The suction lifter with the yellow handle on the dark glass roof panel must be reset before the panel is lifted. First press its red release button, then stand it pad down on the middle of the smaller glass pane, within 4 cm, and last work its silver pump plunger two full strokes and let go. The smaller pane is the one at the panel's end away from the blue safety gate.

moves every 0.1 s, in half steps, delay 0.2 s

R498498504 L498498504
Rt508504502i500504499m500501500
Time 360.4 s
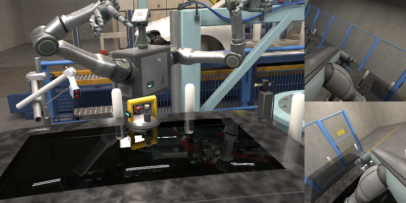C518 R467514518558549435427495432114t518487647i525624648m505625649r485625645l467623622e382528560 L614503586465533412414526544114t518513647i525376648m505376649r485375645l467377622e621574670

Rt544531501i502518492m500511498r500505499l500501500
Rt568567484i504534480m500527495r498514495l497505497
Rt558596460i506539471m500541486r496535482l492512492
Rt511601444i505527477m501542476r495538476l488519484
Rt478572457m501522485r497522485l489519481
Rt477533481i501506493m500512489r498511490l495507493
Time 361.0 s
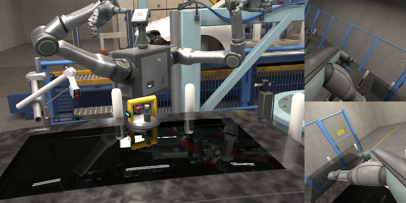C518 R467514518558550435427495432085t589551632i529655631m505654643r483643638l463628619e382528560 L614503586465533412414526544114t518513647i525376648m505376649r485375645l467377622e621574670

Rt489507497i499502498r499505495l498502497
Rt498490509i492476519m499473517r500491507l500496503
Rt492474514i489435532m499414521r503440525l503470518
Rt480459512i491404524m502382481r507392500l513425509
Rt465450499i497425508m503411445r508399452l518411472
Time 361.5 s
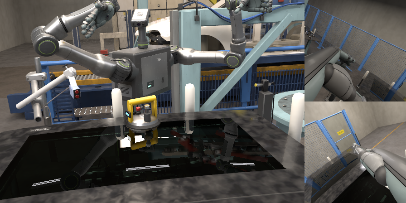C518 R467514518558550435427495432031t570618594i529661626m505673630r480667621l454641608e382528560 L614503586465533412414526544114t518513647i525376648m505376649r485375645l467377622e621574670

Rt468459492i500461497m504462450r505444440l513441447 L501498506
Rt477473492i501487497l509481461
Rt491491496i500495499m500499493
Rt495496498i500496499m500500495r500501494l501501495
R507500505496496502500t498498499i501495499
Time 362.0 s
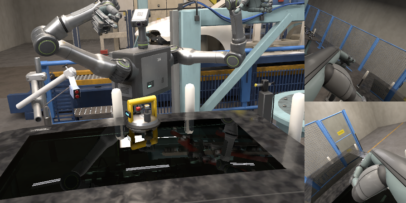C518 R467514518557550435427495432000t528555597i520562650m508552593r488547583l473545576e382528560 L614503586465533412414526544114t518513647i525376648m505376649r485375645l467377622e621574670

R517502506494492505500t498498499i501496499
R535504508489486509500l500500499
R551506511483480514500
R564508515480474518500
R572510516478468520500
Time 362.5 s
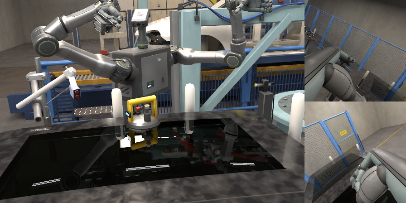C518 R470515519559549436431489428000t525553595i521557648m507552588r488548578l473546571e381527562 L614503586465533412414526544114t518513647i525376648m505376649r485375645l467377622e621574670

R576512514476466523500
R578516512476464523500
R578516512476466523500
R578516514476464523500
R576516516476464523500
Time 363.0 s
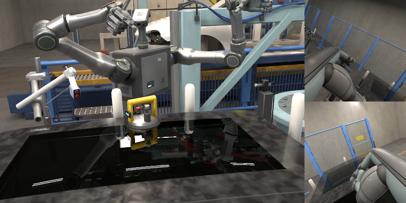C518 R486518521565549442452468419000t525553595i521557648m507552588r488548578l473546571e382522565 L614503586465533412414526544114t518513647i525376648m505376649r485375645l467377622e621574670

R574516516476464521500
R572516514478466520500
R572516512476466521500
R568516515476464521500
R566516515476464521500
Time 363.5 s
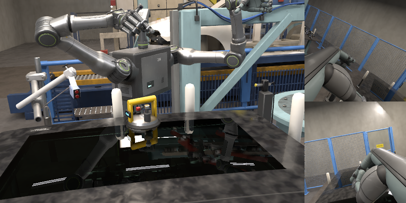C518 R502522523570551450479448417000t525553595i521557648m507552588r488548578l473546571e385517567 L614503586465533412414526544114t518513647i525376648m505376649r485375645l467377622e621574670

R562518515476464521500
R560518514476464519500
R558518514476464519500
R554516514474464519500
R550516513474466519500
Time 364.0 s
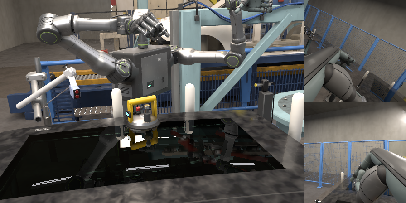C518 R514526526573554458505435424000t525553595i521557648m507552588r488548578l473546571e388516565 L614503586465533412414526544114t518513647i525376648m505376649r485375645l467377622e621574670

R548516515474466519500
R544518513474466519500
R540518514474464519500
R534520514476464519500
R530520513476464517500
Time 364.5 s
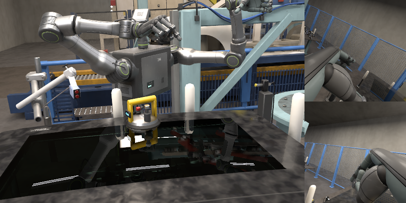C518 R526530528574557466532425442000t525553595i521557648m507552588r488548578l473546571e391515564 L614503586465533412414526544114t518513647i525376648m505376649r485375645l467377622e621574670

R524520514476466517500
R520518514476468517500
R513516513479472514500
R509512511485478512500
R503508508491486507500
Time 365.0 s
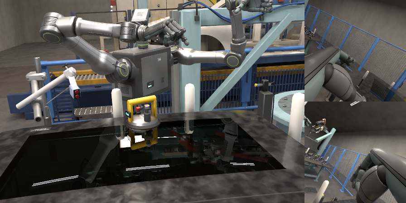C518 R533535531574562474553422467000t525553595i521557648m507552588r488548578l473546571e394515561 L614503586465533412414526544114t518513647i525376648m505376649r485375645l467377622e621574670

hold
hold
hold
hold
hold
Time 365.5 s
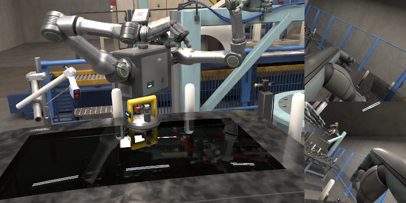C518 R534537532573564477560423478000t525553595i521557648m507552588r488548578l473546571e395514561 L614503586465533412414526544114t518513647i525376648m505376649r485375645l467377622e621574670

hold
R495498507498498500500
R495500509496496502500
R495504511492494505500
R496508515489490509500
R496512521483486512500
R497516525480482516500
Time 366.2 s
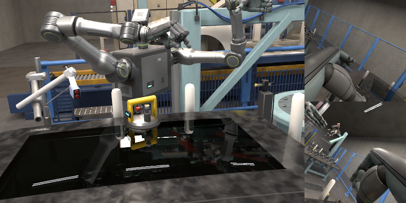C518 R534537532573565477562424481000t525553595i521557648m507552588r488548578l473546571e395515561 L614503586465533412414526544114t518513647i525376648m505376649r485375645l467377622e621574670

R495520527476480519500
R493526529472476521500
R489530531468472524500
R485536532467468526500
R481540532463466530500
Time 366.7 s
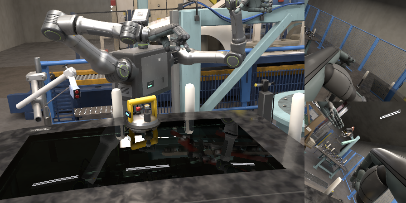C518 R534542537568569475572431503000t525553595i521557648m507552588r488548578l473546571e396513562 L614503586465533412414526544114t518513647i525376648m505376649r485375645l467377622e621574670

R475544533461462530500
R471546533457460533500
R465550532457456533500
R459552527456454535500
R450554524456450537500
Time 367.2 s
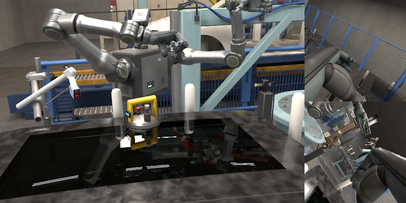C518 R530553543558576471578457544000t525553595i521557648m507552588r488548578l473546571e397511563 L614503586465533412414526544114t518513647i525376648m505376649r485375645l467377622e621574670

R444556520458450539500
R437556517458448539500
R433552513460446539500
R428548508462446538500
R424544504466446540500
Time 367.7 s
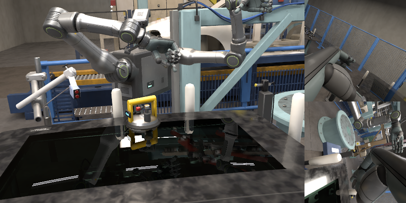C518 R519565546550579466561495579000t525553595i521557648m507552588r488548578l473546571e398510563 L614503586465533412414526544114t518513647i525376648m505376649r485375645l467377622e621574670

R422540500468446540500
R419536497472448539500
R419530497476450539500
R419524495480452538500
R423518492482454538500
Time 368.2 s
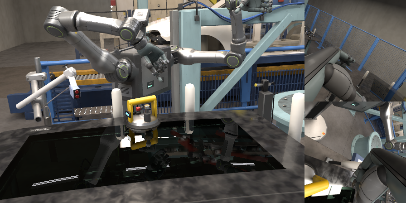C518 R503574545542583465523527593000t525553595i521557648m507552588r488548578l473546571e399509563 L614503586465533412414526544114t518513647i525376648m505376649r485375645l467377622e621574670

R424514490486456536500
R429508492488460534500
R435504493491464531500
R441500492493470529500
R447498494495474525500
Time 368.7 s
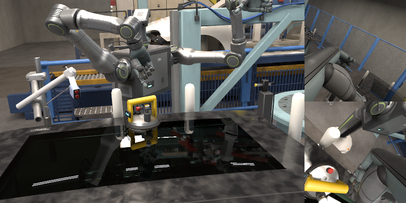C518 R489578542534588467488538592000t525553595i521557648m507552588r488548578l473546571e400507564 L614503586465533412414526544114t518513647i525376648m505376649r485375645l467377622e621574670

R455496495496478523500
R461496496498482518500
R470496499498486514500
R478496500499490510500
R486496502499494506500
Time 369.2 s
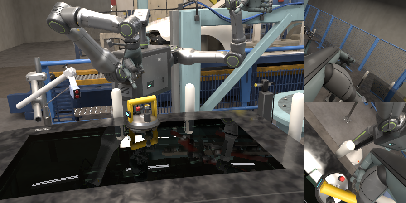C518 R478578540525592470466538586000t525553595i521557648m507552588r488548578l473546571e402506566 L614503586465533412414526544114t518513647i525376648m505376649r485375645l467377622e621574670

hold
hold
R498498504500500502500
hold
hold
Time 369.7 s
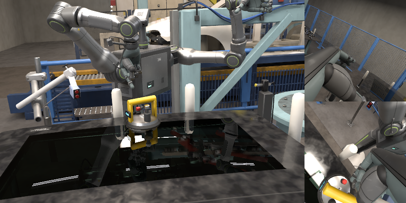C518 R476578540523593470461537585000t525553595i521557648m507552588r488548578l473546571e403505566 L614503586465533412414526544114t518513647i525376648m505376649r485375645l467377622e621574670

R502514504
R508534501
R516558500
R522574498
R522580498
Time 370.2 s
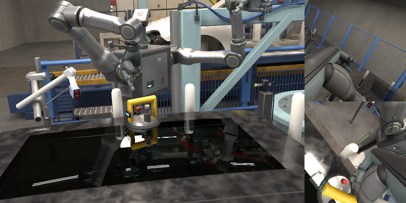C518 R478582539522593471461536585000t525553595i521557648m507552588r488548578l473546571e406504565 L614503586465533412414526544114t518513647i525376648m505376649r485375645l467377622e621574670

R520578498498500498500
R514566500
R506552503
R500542504
R498532504
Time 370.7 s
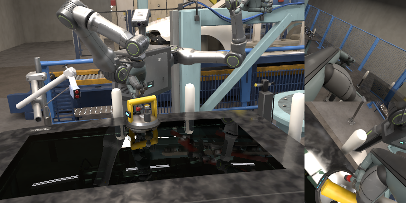C518 R482598538522593470461537585000t525553595i521557648m507552588r488548578l473546571e416501563 L614503586465533412414526544114t518513647i525376648m505376649r485375645l467377622e621574670

R498524502
hold
Ri498507503
Ri498509504
Ri498511504
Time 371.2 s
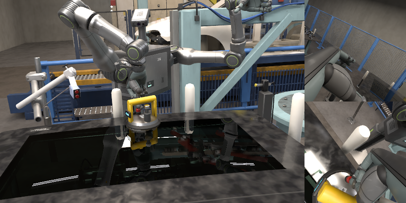C518 R481601540523592469462538584000t525552596i522548645m507552588r488548578l473546571e417502562 L614503587465532412414526544114t518513647i525376648m505376649r485375645l467377622e621574670

Ri497513505
R498498498i497517506
R498476498i496518506
R494444505i496519506
R486410518
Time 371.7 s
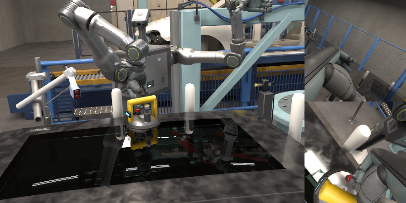C518 R482600539523592469461538584000t525552596i521552646m507552588r488548578l473546571e416502562 L614503586465533412414526544114t518513647i525376648m505376649r485375645l467377622e621574670

R478394518505496493500i498509502
R474396505512488483500i500498500
R474416483519484474500i501494498
R480440462525480467500i501493498
R483460454527480467500
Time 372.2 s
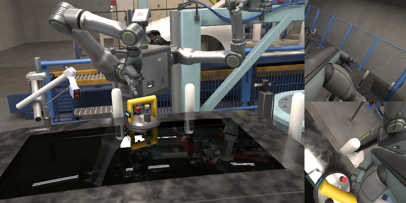C518 R479581540532592476460536584000t525553595i520561649m507552588r488548578l473546571e400510561 L614502587465532412414526544114t518513647i525376648m505376649r485375645l467377622e621574670

R487470453525480467500
R490474463519482472500
R491478473514486478500
R490486485508490485500
hold
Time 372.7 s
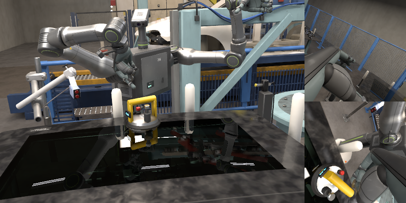C518 R478575530553585497456531584000t525553595i520557648m507552588r488548578l473546571e392531550 L614503586465533412414526544114t518513647i525376648m505376649r485375645l467377622e621574671

R494498501
R494498503500500500500
hold
hold
hold
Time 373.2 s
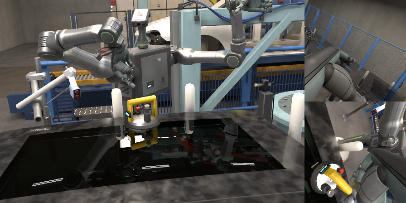C518 R478574529556583500455531584000t525553595i520557648m507552588r488548578l473546571e392532549 L614503586465533412414526544114t518513647i525376648m505376649r485375645l467377622e621574670

Rt500500510i499510503m500500505r500499501
Rt498492533i499532505m499503524r500498516l501498506
Rt495465550i501546504m497529550r498508544l501500531
Rt494444540i505554498m497556551r496553562l497529554
Rt495446517m499566532r495571546l491564547
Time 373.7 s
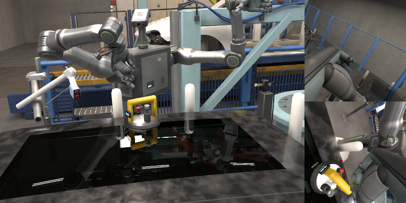C518 R478574529556583500455531584010t523543630i520584653m506557617r488546599l475543583e392532549 L614503586465533412414526544114t518513647i525376648m505376649r485375645l467377622e621574670

Ri504521496r499557519l492567520
Rt499486498m500521501r501526501l497546495
Rm500506499r501514499l501519492
Rl501510495
R497500506t500505501i500498500m500499499r500500499l501502499
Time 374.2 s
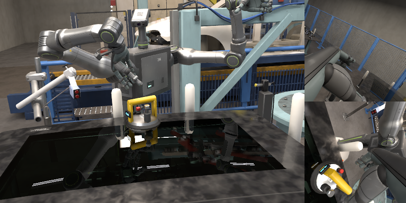C518 R478574529556583500455531584114t517488647i525623649m505624649r485620646l466619624e392532549 L614503586465533412414526544114t518513647i525376648m505376649r485375645l467377622e621574670

R501508508t500509501i500495500m500495500r500492499l500497502
R505516508t500511501i500493500m500492500r500489499l500493504
R509522507t500511500i500494499m500490501r500490500l500493503
R509522507t500510500m500490500r500490500l500493503
R509522507502500500500t500510500i500494499m500489500r500490500l500493503
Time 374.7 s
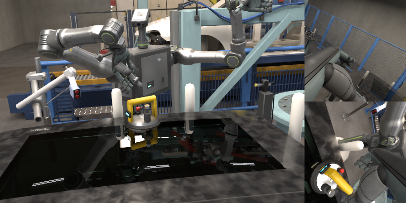C518 R479576529556583500455531584097t518500648i525613650m505616649r485613644l467616626e393530550 L614503586465533412414526544114t518513647i525376648m505376649r485375645l467377622e621574671

R509522507t500510500i500492500m500489500r500490500l500493503
R509522505t500511500i500490500m500489500r500490500l501492502
R511522507t500510500i500490500m500489500r500489500l501491501
R511524507t500509500i500490500m500489500r500489500l500490500
R511526507t500509500i500490500m500490500r500495500l500490500
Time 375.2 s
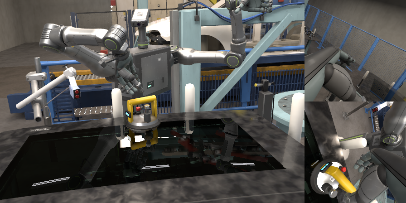C518 R482581530556583501455530584065t518516648i525600650m505598649r485596645l468603630e396525552 L614503586465533412414526544114t518513647i525376648m505376649r485375645l467377622e621574670

R513526505t500502500i500489500m500495500r500495500l500490500
R517528504t500502500i500495500m500495500l500495500
R519532506t500499500m500499500r500497500l500496500
R521534506t501508498i500496499m500497499
R523534506t500501500i500498500m500499500l500499500
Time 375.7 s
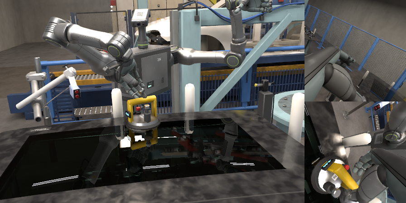C518 R485587530556583501455530584048t518522648i525588650m505588649r485588645l467591630e400520553 L614503586465533412414526544114t518513647i525376648m505376649r485375645l467377622e621574670

R521530504t500502500i500498500
R513520505t500508499i500496499m500498500
Rt500501500i500501500m500499500
Rt500498500i500502500
Rt500498501i500500501m500499501r500498500l500499500
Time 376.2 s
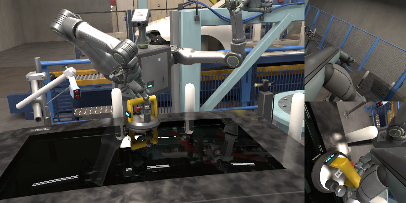C518 R489594530556583501455530584037t518530647i525583649m505586649r485587645l467589630e409513554 L614503586465533412414526544114t518513647i525376648m505376649r485375645l467377622e621574670

R498498504t500503500i500495500m500495500r500495500l500495500
Rt500504500
Rt500504500i500494500m500494500r500495500l500495500
Rt500504500i500495500m500495500r500495500l500495500
Ri500495500m500495500r500495500l500495500
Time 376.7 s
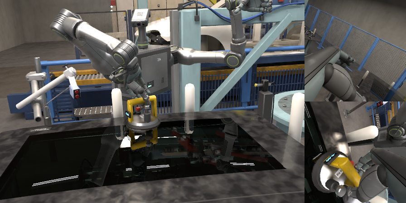C518 R489594530556583501455530584032t518531648i525580649m505580649r485582645l467584630e410513554 L614503586465533412414526544114t518513647i525376648m505376649r485375645l467377622e621574670

Rt500504500i500494500m500495500r500495500l500495500
Rt500504500i500495500m500495500r500495500l500495500
Rt500504500i500494500m500495500r500495500l500495500
Rt500504500i500494500m500499500r500499500l500494500
R498494504t499499500i500494500m500500499r500501500l500494500
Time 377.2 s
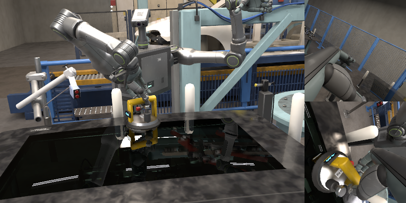C518 R489594530556583501455530584019t518536648i525571649m505574650r485575645l467576630e410513554 L614503586465533412414526544114t518513647i525376648m505376649r485375645l467377622e621574670

R498478504i500494500l500494500
R498460504t500502499i500498499m500498499r500499500l501495500
R498446504t501518495i500491496m500494498r500497499
R496442504t503534488i499481492m500491497r501496499
R497456506t503542482i498473488m500488495r501495498
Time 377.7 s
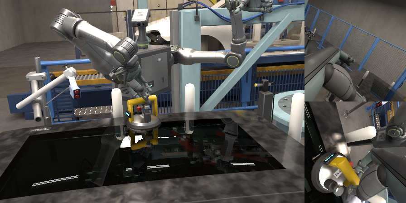C518 R489590530556583501455530584021t519534648i526572651m505574649r485574645l467567630e409512555 L614503586465533412414526544114t518513647i525376648m505376649r485375645l467377622e621574670

R497468506t503540483
Ri497472488
R496490504
Rt501534485m501489496r500497499
Rt499529487i501481492r500495499
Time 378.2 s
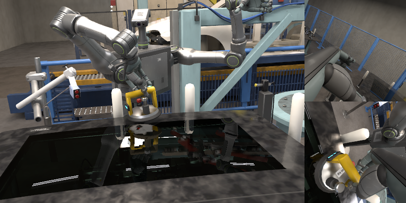C518 R489584530556583501455530584005t522544646i523565648m504570648r486572644l468567630e409510556 L614503586465533412414526544114t518513647i525376648m505376649r485375645l467377622e621574671

R496494500500504500500
R497494486500510500500
R494494466500520500500m501494498r500494498
R492494447500530502500
R492494430500540502500
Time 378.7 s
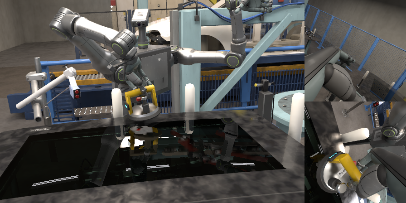C518 R489584527556583498460530586004t521544646i528564648m505568648r485572644l468567630e408511556 L614503586465533412414526544114t518513647i525376648m505376649r485375645l467377622e621574671

R492494422498544500500
R493494418498546500500
R493492418498546500500
R493492418498548500500
R493492418498548500500t498529487m500495497r501493498
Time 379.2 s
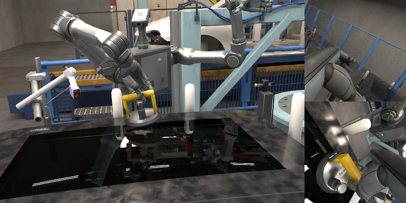C518 R488585509553583482487529595004t521544646i528564648m506568648r485572644l468567630e410514553 L614503586465533412414526544114t518513647i525376648m505376649r485375645l467377622e621574671

R493492416498548500500
R495492416498548500500
R495492416498548500500
R495492416498546500500
R495492416498546500500
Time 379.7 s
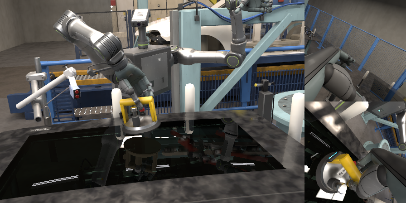C518 R487584492544583466517529594004t520544646i528563648m506568648r486572644l468567630e414514551 L614503586465533412414526544114t518513647i525376648m505376649r485375645l467377622e621574671

R497492416498546500500
R497492416498548500500r500492497
R497492416498548500500
R500498422498544500500
R501510436498536500500
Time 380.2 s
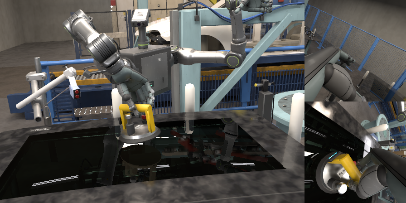C518 R486585472530583454548529583004t520544646i528563648m506568648r486572644l468567630e425514548 L614503586465533412414526544114t518513647i525376648m505376649r485375645l467377622e621574671

R501526454496524500500
R501536476496514500500
R501538492498506500500
R500532504
R499522508
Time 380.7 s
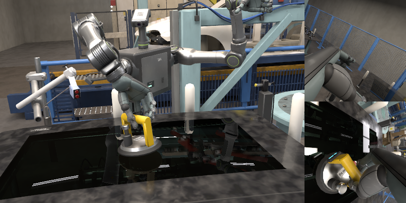C518 R486591459519583447564530571004t520544646i528563648m506568648r486572644l468567630e435518543 L614503586465533412414526544114t518513647i525376648m505376649r485375645l467377622e621574671

hold
Rm500496499r501491496
hold
R499496506
hold
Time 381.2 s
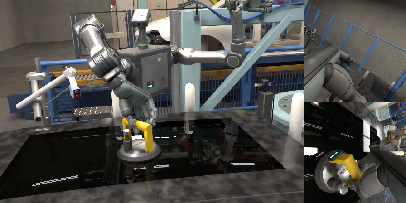C518 R486595459520583447564530571000t518545646i527560647m506567648r486573644l468567630e435519543 L614503586465533412414526544114t518513647i525376648m505376649r485375645l467377622e621574671

R499494506
R499494506t501521492i497489495m500498499r501493497
Rt500507498i499496499m500499500r500497499
Rt500499500i501500500m500501500r500501500
Ri501501500l500501500
Rm500501500r500501500l500502500
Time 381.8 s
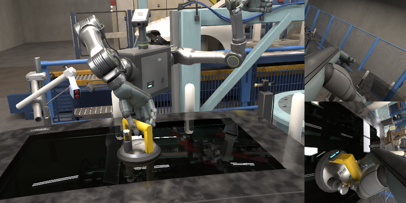C518 R486595458520583447564530571002t518544646i527561647m505567648r486573644l468567630e436519542 L614503586465533412414526544114t518513647i525376648m505376649r485375645l467377622e621574671

Rt500500499i500500499m500501500r500501500l500502500
Rt500498499i500502499m500503499r500503500l500504500
Rt499492501i500510501m500508500r500507500l500508500
Rt499485502i500518502m500513500r500511500l500512500
Rt500484502i499519502m499515500r500511500l500510500
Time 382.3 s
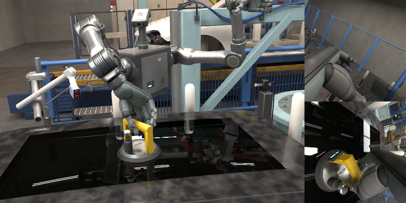C518 R486595459519583447564530571008t518542645i528564647m505571648r486577644l468571630e436519543 L614503586465533412414526544114t518513647i525376648m505376649r485375645l467377622e621574671

Rt500486501i497514501m499511500r500510500l500512500
Rt501491501m500505501r499505500l500510500
Rt501493501m500501501r499501500
hold
R497494508r500498500
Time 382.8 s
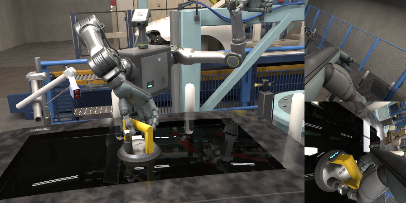C518 R486595459520583447564530571047t517522648i525587649m505588649r485591644l467589630e436519542 L614503586465533412414526544114t518513647i525376648m505376649r485375645l467377622e621574671

R494480517t502499500r500498500
R491464525t502497500i500503500m500502500r500500501l500503500
R481444532504504496500t502494500i500506500m500506500r500504500l500506500
R474432535509508489500t502491500i500509500m500509500r500508500l500508500
R464434524516516480500t500492500i500510500m500510500r500510500l501507500
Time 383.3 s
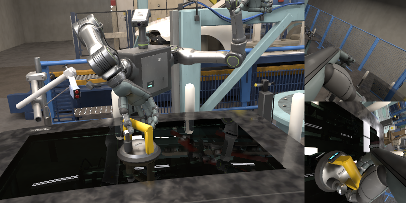C518 R485592460520583447564530571053t518518648i525589649m505589649r485590645l467592630e431517544 L614503586465533412414526544114t518513647i525376648m505376649r485375645l467377622e621574671

R461446510521520474500t499492500i500511500m500510500r500511500l500509500
R460458498525524471500t499494500i500509500m500509500r500509500l500509499
R461466492527524469500
R461470490527524469500t500499500l500503499
R461472492527524469500
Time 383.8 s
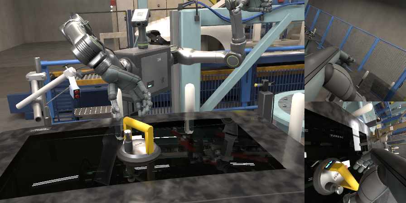C518 R479580463527585456576510565080t518506648i525604649m505604649r485605645l467606630e419520545 L614503586465533412414526544114t518513647i525376648m505376649r485375645l467377622e621574671

R461472492525524469500
R463472494523524471500
R469478495518520478500
R478482498514514482500
R488490503
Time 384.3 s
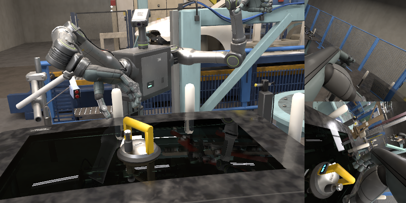C518 R471575460539586466585481550082t518506648i525605649m505605649r485606645l467608629e412526543 L614503586465533412414526544114t518513647i525376648m505376649r485375645l467377622e621574671

hold
hold
hold
hold
hold
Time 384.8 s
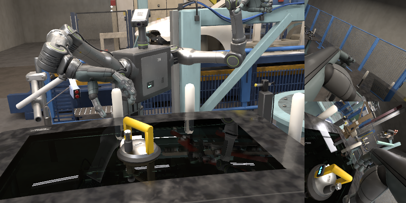C518 R470574460542585469586474545082t518506648i525605649m505605649r485606645l467608629e411527543 L614503586465533412414526544114t518513647i525376648m505376649r485375645l467377622e621574671

hold
hold
R497494510
R498494514
R498494514
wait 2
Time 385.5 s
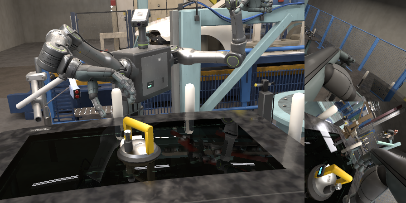C518 R469573460542585468586474545082t518506648i525605649m505605649r485606645l467608629e409528543 L614503586465533412414526544114t518513647i525376648m505376649r485375645l467377622e621574671

hold
Ri500501500
Rt519508501i501511498m500505501r500501500
R499496508t552538493i502533491m500519500r500512499l499503499
Rt564568473i505549479m500551491r498534494l495512495 L498498504
Rt542587452i505547473m500562479r495554480l489526485
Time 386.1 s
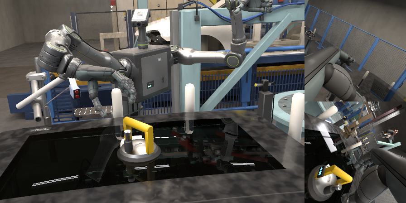C518 R469573461542585469586474545081t542517649i526620647m505613650r485609645l467609629e409528543 L614503586465533412414526544114t518513647i525376648m505376649r485375645l467377622e621574671

Rt497581448i504526482m501547477r495545479l488531477
Rt482551465i502511490m501525481r497524484l492521483
Rt485522484i501506493m500507493r499511490
Rt494502500i496493507m500493506r500504496l498504495
Rt496485511i489456529m499447525r501474516l499495504
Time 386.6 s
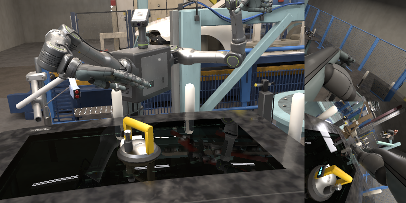C518 R470573461542585469586474545034t572621589i532667619m505680624r479667621l454643606e409528543 L614503586465533412414526544114t518513647i525376648m505376649r485375645l467377622e621574671

Rt488467516i489417534m500394505r505413518l506451519
Rt475453510i495404516m502391459r508386475l516412496
Rt462448495i499439501m503433445r507416444l518418462
Rt472464492m502481465r504469446l505456451
Rt482479496i500495499m501497490r501496476l505490471
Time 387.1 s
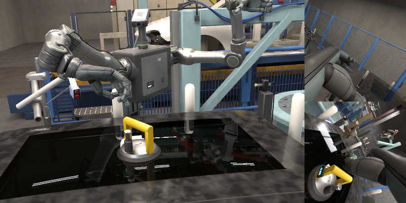C518 R469573461542585468586474545000t543573603i520566650m507555604r487551604l467555604e409528543 L614503586465533412414526544114t518513647i525376648m505376649r485375645l467377622e621574671

Rt494496497i500496499m500499493r500500491l504499491
R501498508t497497498i500495499m500500494r500500497l502501495
R506510501l501501496
R513524495l500501497
R523540485
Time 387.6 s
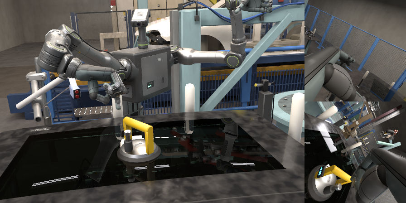C518 R470573461542585469585474545000t526554596i520559649m507552589r488548579l474546573e409528543 L614503586465533412414526544114t518513647i525376648m505376649r485375645l467377622e621574671

R528552481
R528560479
R522562483
R513558493
R506554499
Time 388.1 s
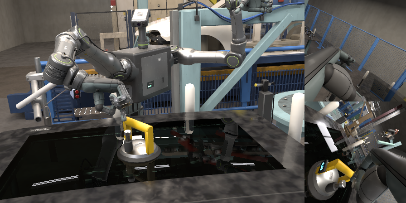C518 R475585456542585469585474545000t525552596i520558648m507552589r488548579l473546571e422530538 L614503586465533412414526544114t518513647i525376648m505376649r485375645l467377622e621574671

R501548506
R499544506
R499532506
Ri500499500
hold
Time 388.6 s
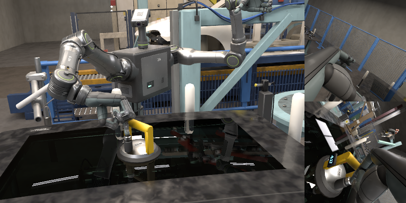C518 R476594455543585468585474545000t525552596i520557648m507552589r488548579l473546571e424532536 L614503586465533412414526544114t518513647i525376648m505376649r485375645l467377622e621574671

hold
hold
hold
R498486504
R499464506i500501500
R501448506
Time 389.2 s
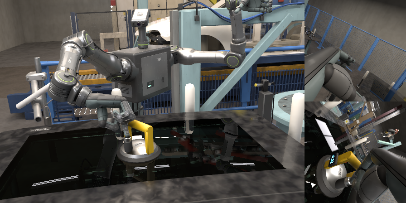C518 R476594455543585468585473545000t525552596i521557648m507552589r488548579l473546571e425533536 L614503586465533412414526544114t518513647i525376648m505376649r485375645l467377622e621574670

R499448506i500502501
R499460506
Ri499502501
R499494506
R499512506
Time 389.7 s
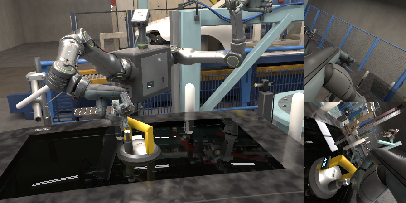C518 R476586455542585469586474545000t525552596i521557648m507552589r488548579l473546571e423530538 L614503586465533412414526544114t518513647i525376648m505376649r485375645l467377622e621574671

R499528506
R499538506
R501540506
R499538506i500499500
R501526506
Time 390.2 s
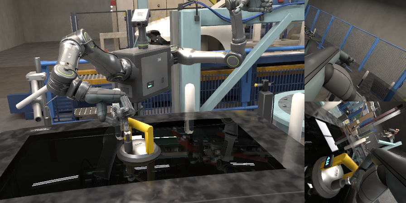C518 R476591455543585468585474545000t525552596i520557648m507552589r488548579l473546571e424531537 L614503586465533412414526544114t518513647i525376648m505376649r485375645l467377622e621574671

R499516506i500501500
hold
hold
hold
R499484506i500501501
R499462506
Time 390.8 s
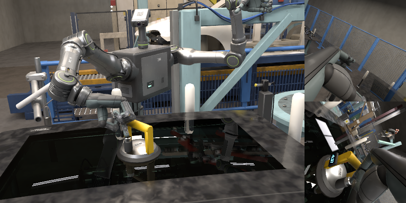C518 R476594455543585468585474545000t525552596i521555647m507552589r488548579l473546571e425533536 L614503586465533412414526544114t518513647i525376648m505376649r485375645l467377622e621574670

R499442506i500503501
R497432506i500501500
R493422511i499502501
R488410515i499500500
R477396525i500499500
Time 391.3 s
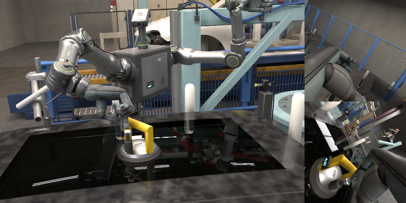C518 R476585455542585469586474545000t525552596i521558648m507552589r488548579l473546571e423530538 L614503586465533412414526544114t518513647i525376648m505376649r485375645l467377622e621574671

R465386534
R458380539
R456378541
R458384539
R462392536
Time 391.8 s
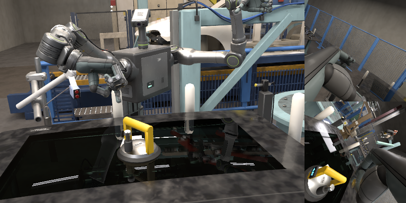C518 R469562460542585468586474545000t525552596i520557648m507552589r488548579l473546571e413525544 L614503586465533412414526544114t518513647i525376648m505376649r485375645l467377622e621574671

R469414532
R477436527500500500500
R486462520
hold
hold
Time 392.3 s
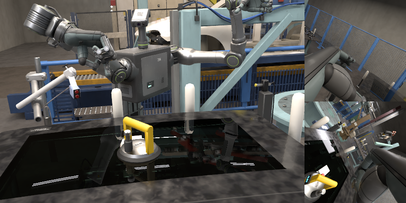C518 R463545465543585468586474545000t525552596i520557648m507552589r488548579l473546571e410522547 L614503586465533412414526544114t518513647i525376648m505376649r485375645l467377622e621574671

hold
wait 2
Ri500501500
Rt499501509i499510503m500500504r500500501
Rt498492533i498526505m499506526r500498515l501498506
Rt495465550i501553503m498533551r498513546l501500531
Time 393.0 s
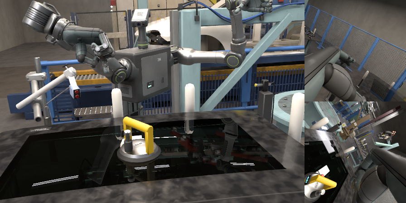C518 R463544465542585468586474545000t525552597i521557648m507552590r488548579l473546571e410521547 L614503586465533412414526544114t518513647i525376648m505376649r485375645l467377622e621574671

Rt494438539i505556498m497562551r497546562l497529554
Rt495445517m499558530r497576546l492571544
Rt498470501i504523495m500535509r499555519l492569519
Rt499489498m500517500r500527500l498545495
Rr500512498l500516494
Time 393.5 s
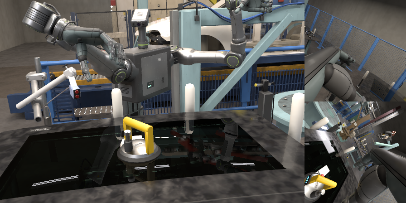C518 R463544465542585468586474545103t518493648i524616651m505613649r485606647l468595631e410521547 L614503586465533412414526544114t518513647i525376648m505376649r485375645l467377622e621574671

Rl501507496
Rm500502500
hold
hold
hold
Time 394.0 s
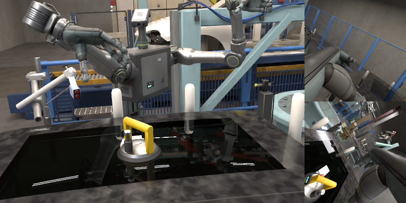C518 R463544465543585468586474545114t517487647i525622649m504625649r485625645l467623622e410521547 L614503586465533412414526544114t518513647i525376648m505376649r485375645l467377622e621574671

hold
hold
hold
hold
hold
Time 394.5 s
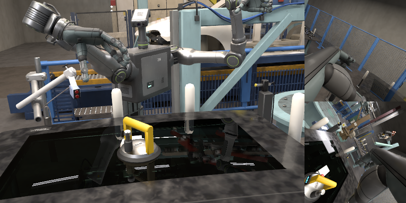C518 R463544465543585468586474545114t517487647i525622649m504625649r485625645l467623622e410521547 L614503586465533412414526544114t518513647i525376648m505376649r485375645l467377622e621574671

hold
hold
hold
hold
hold
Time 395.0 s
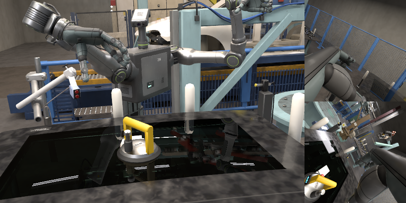C518 R463544465543585468586474545114t517487647i525622649m504625649r485625645l467623622e410521547 L614503586465533412414526544114t518513647i525376648m505376649r485375645l467377622e621574671

done
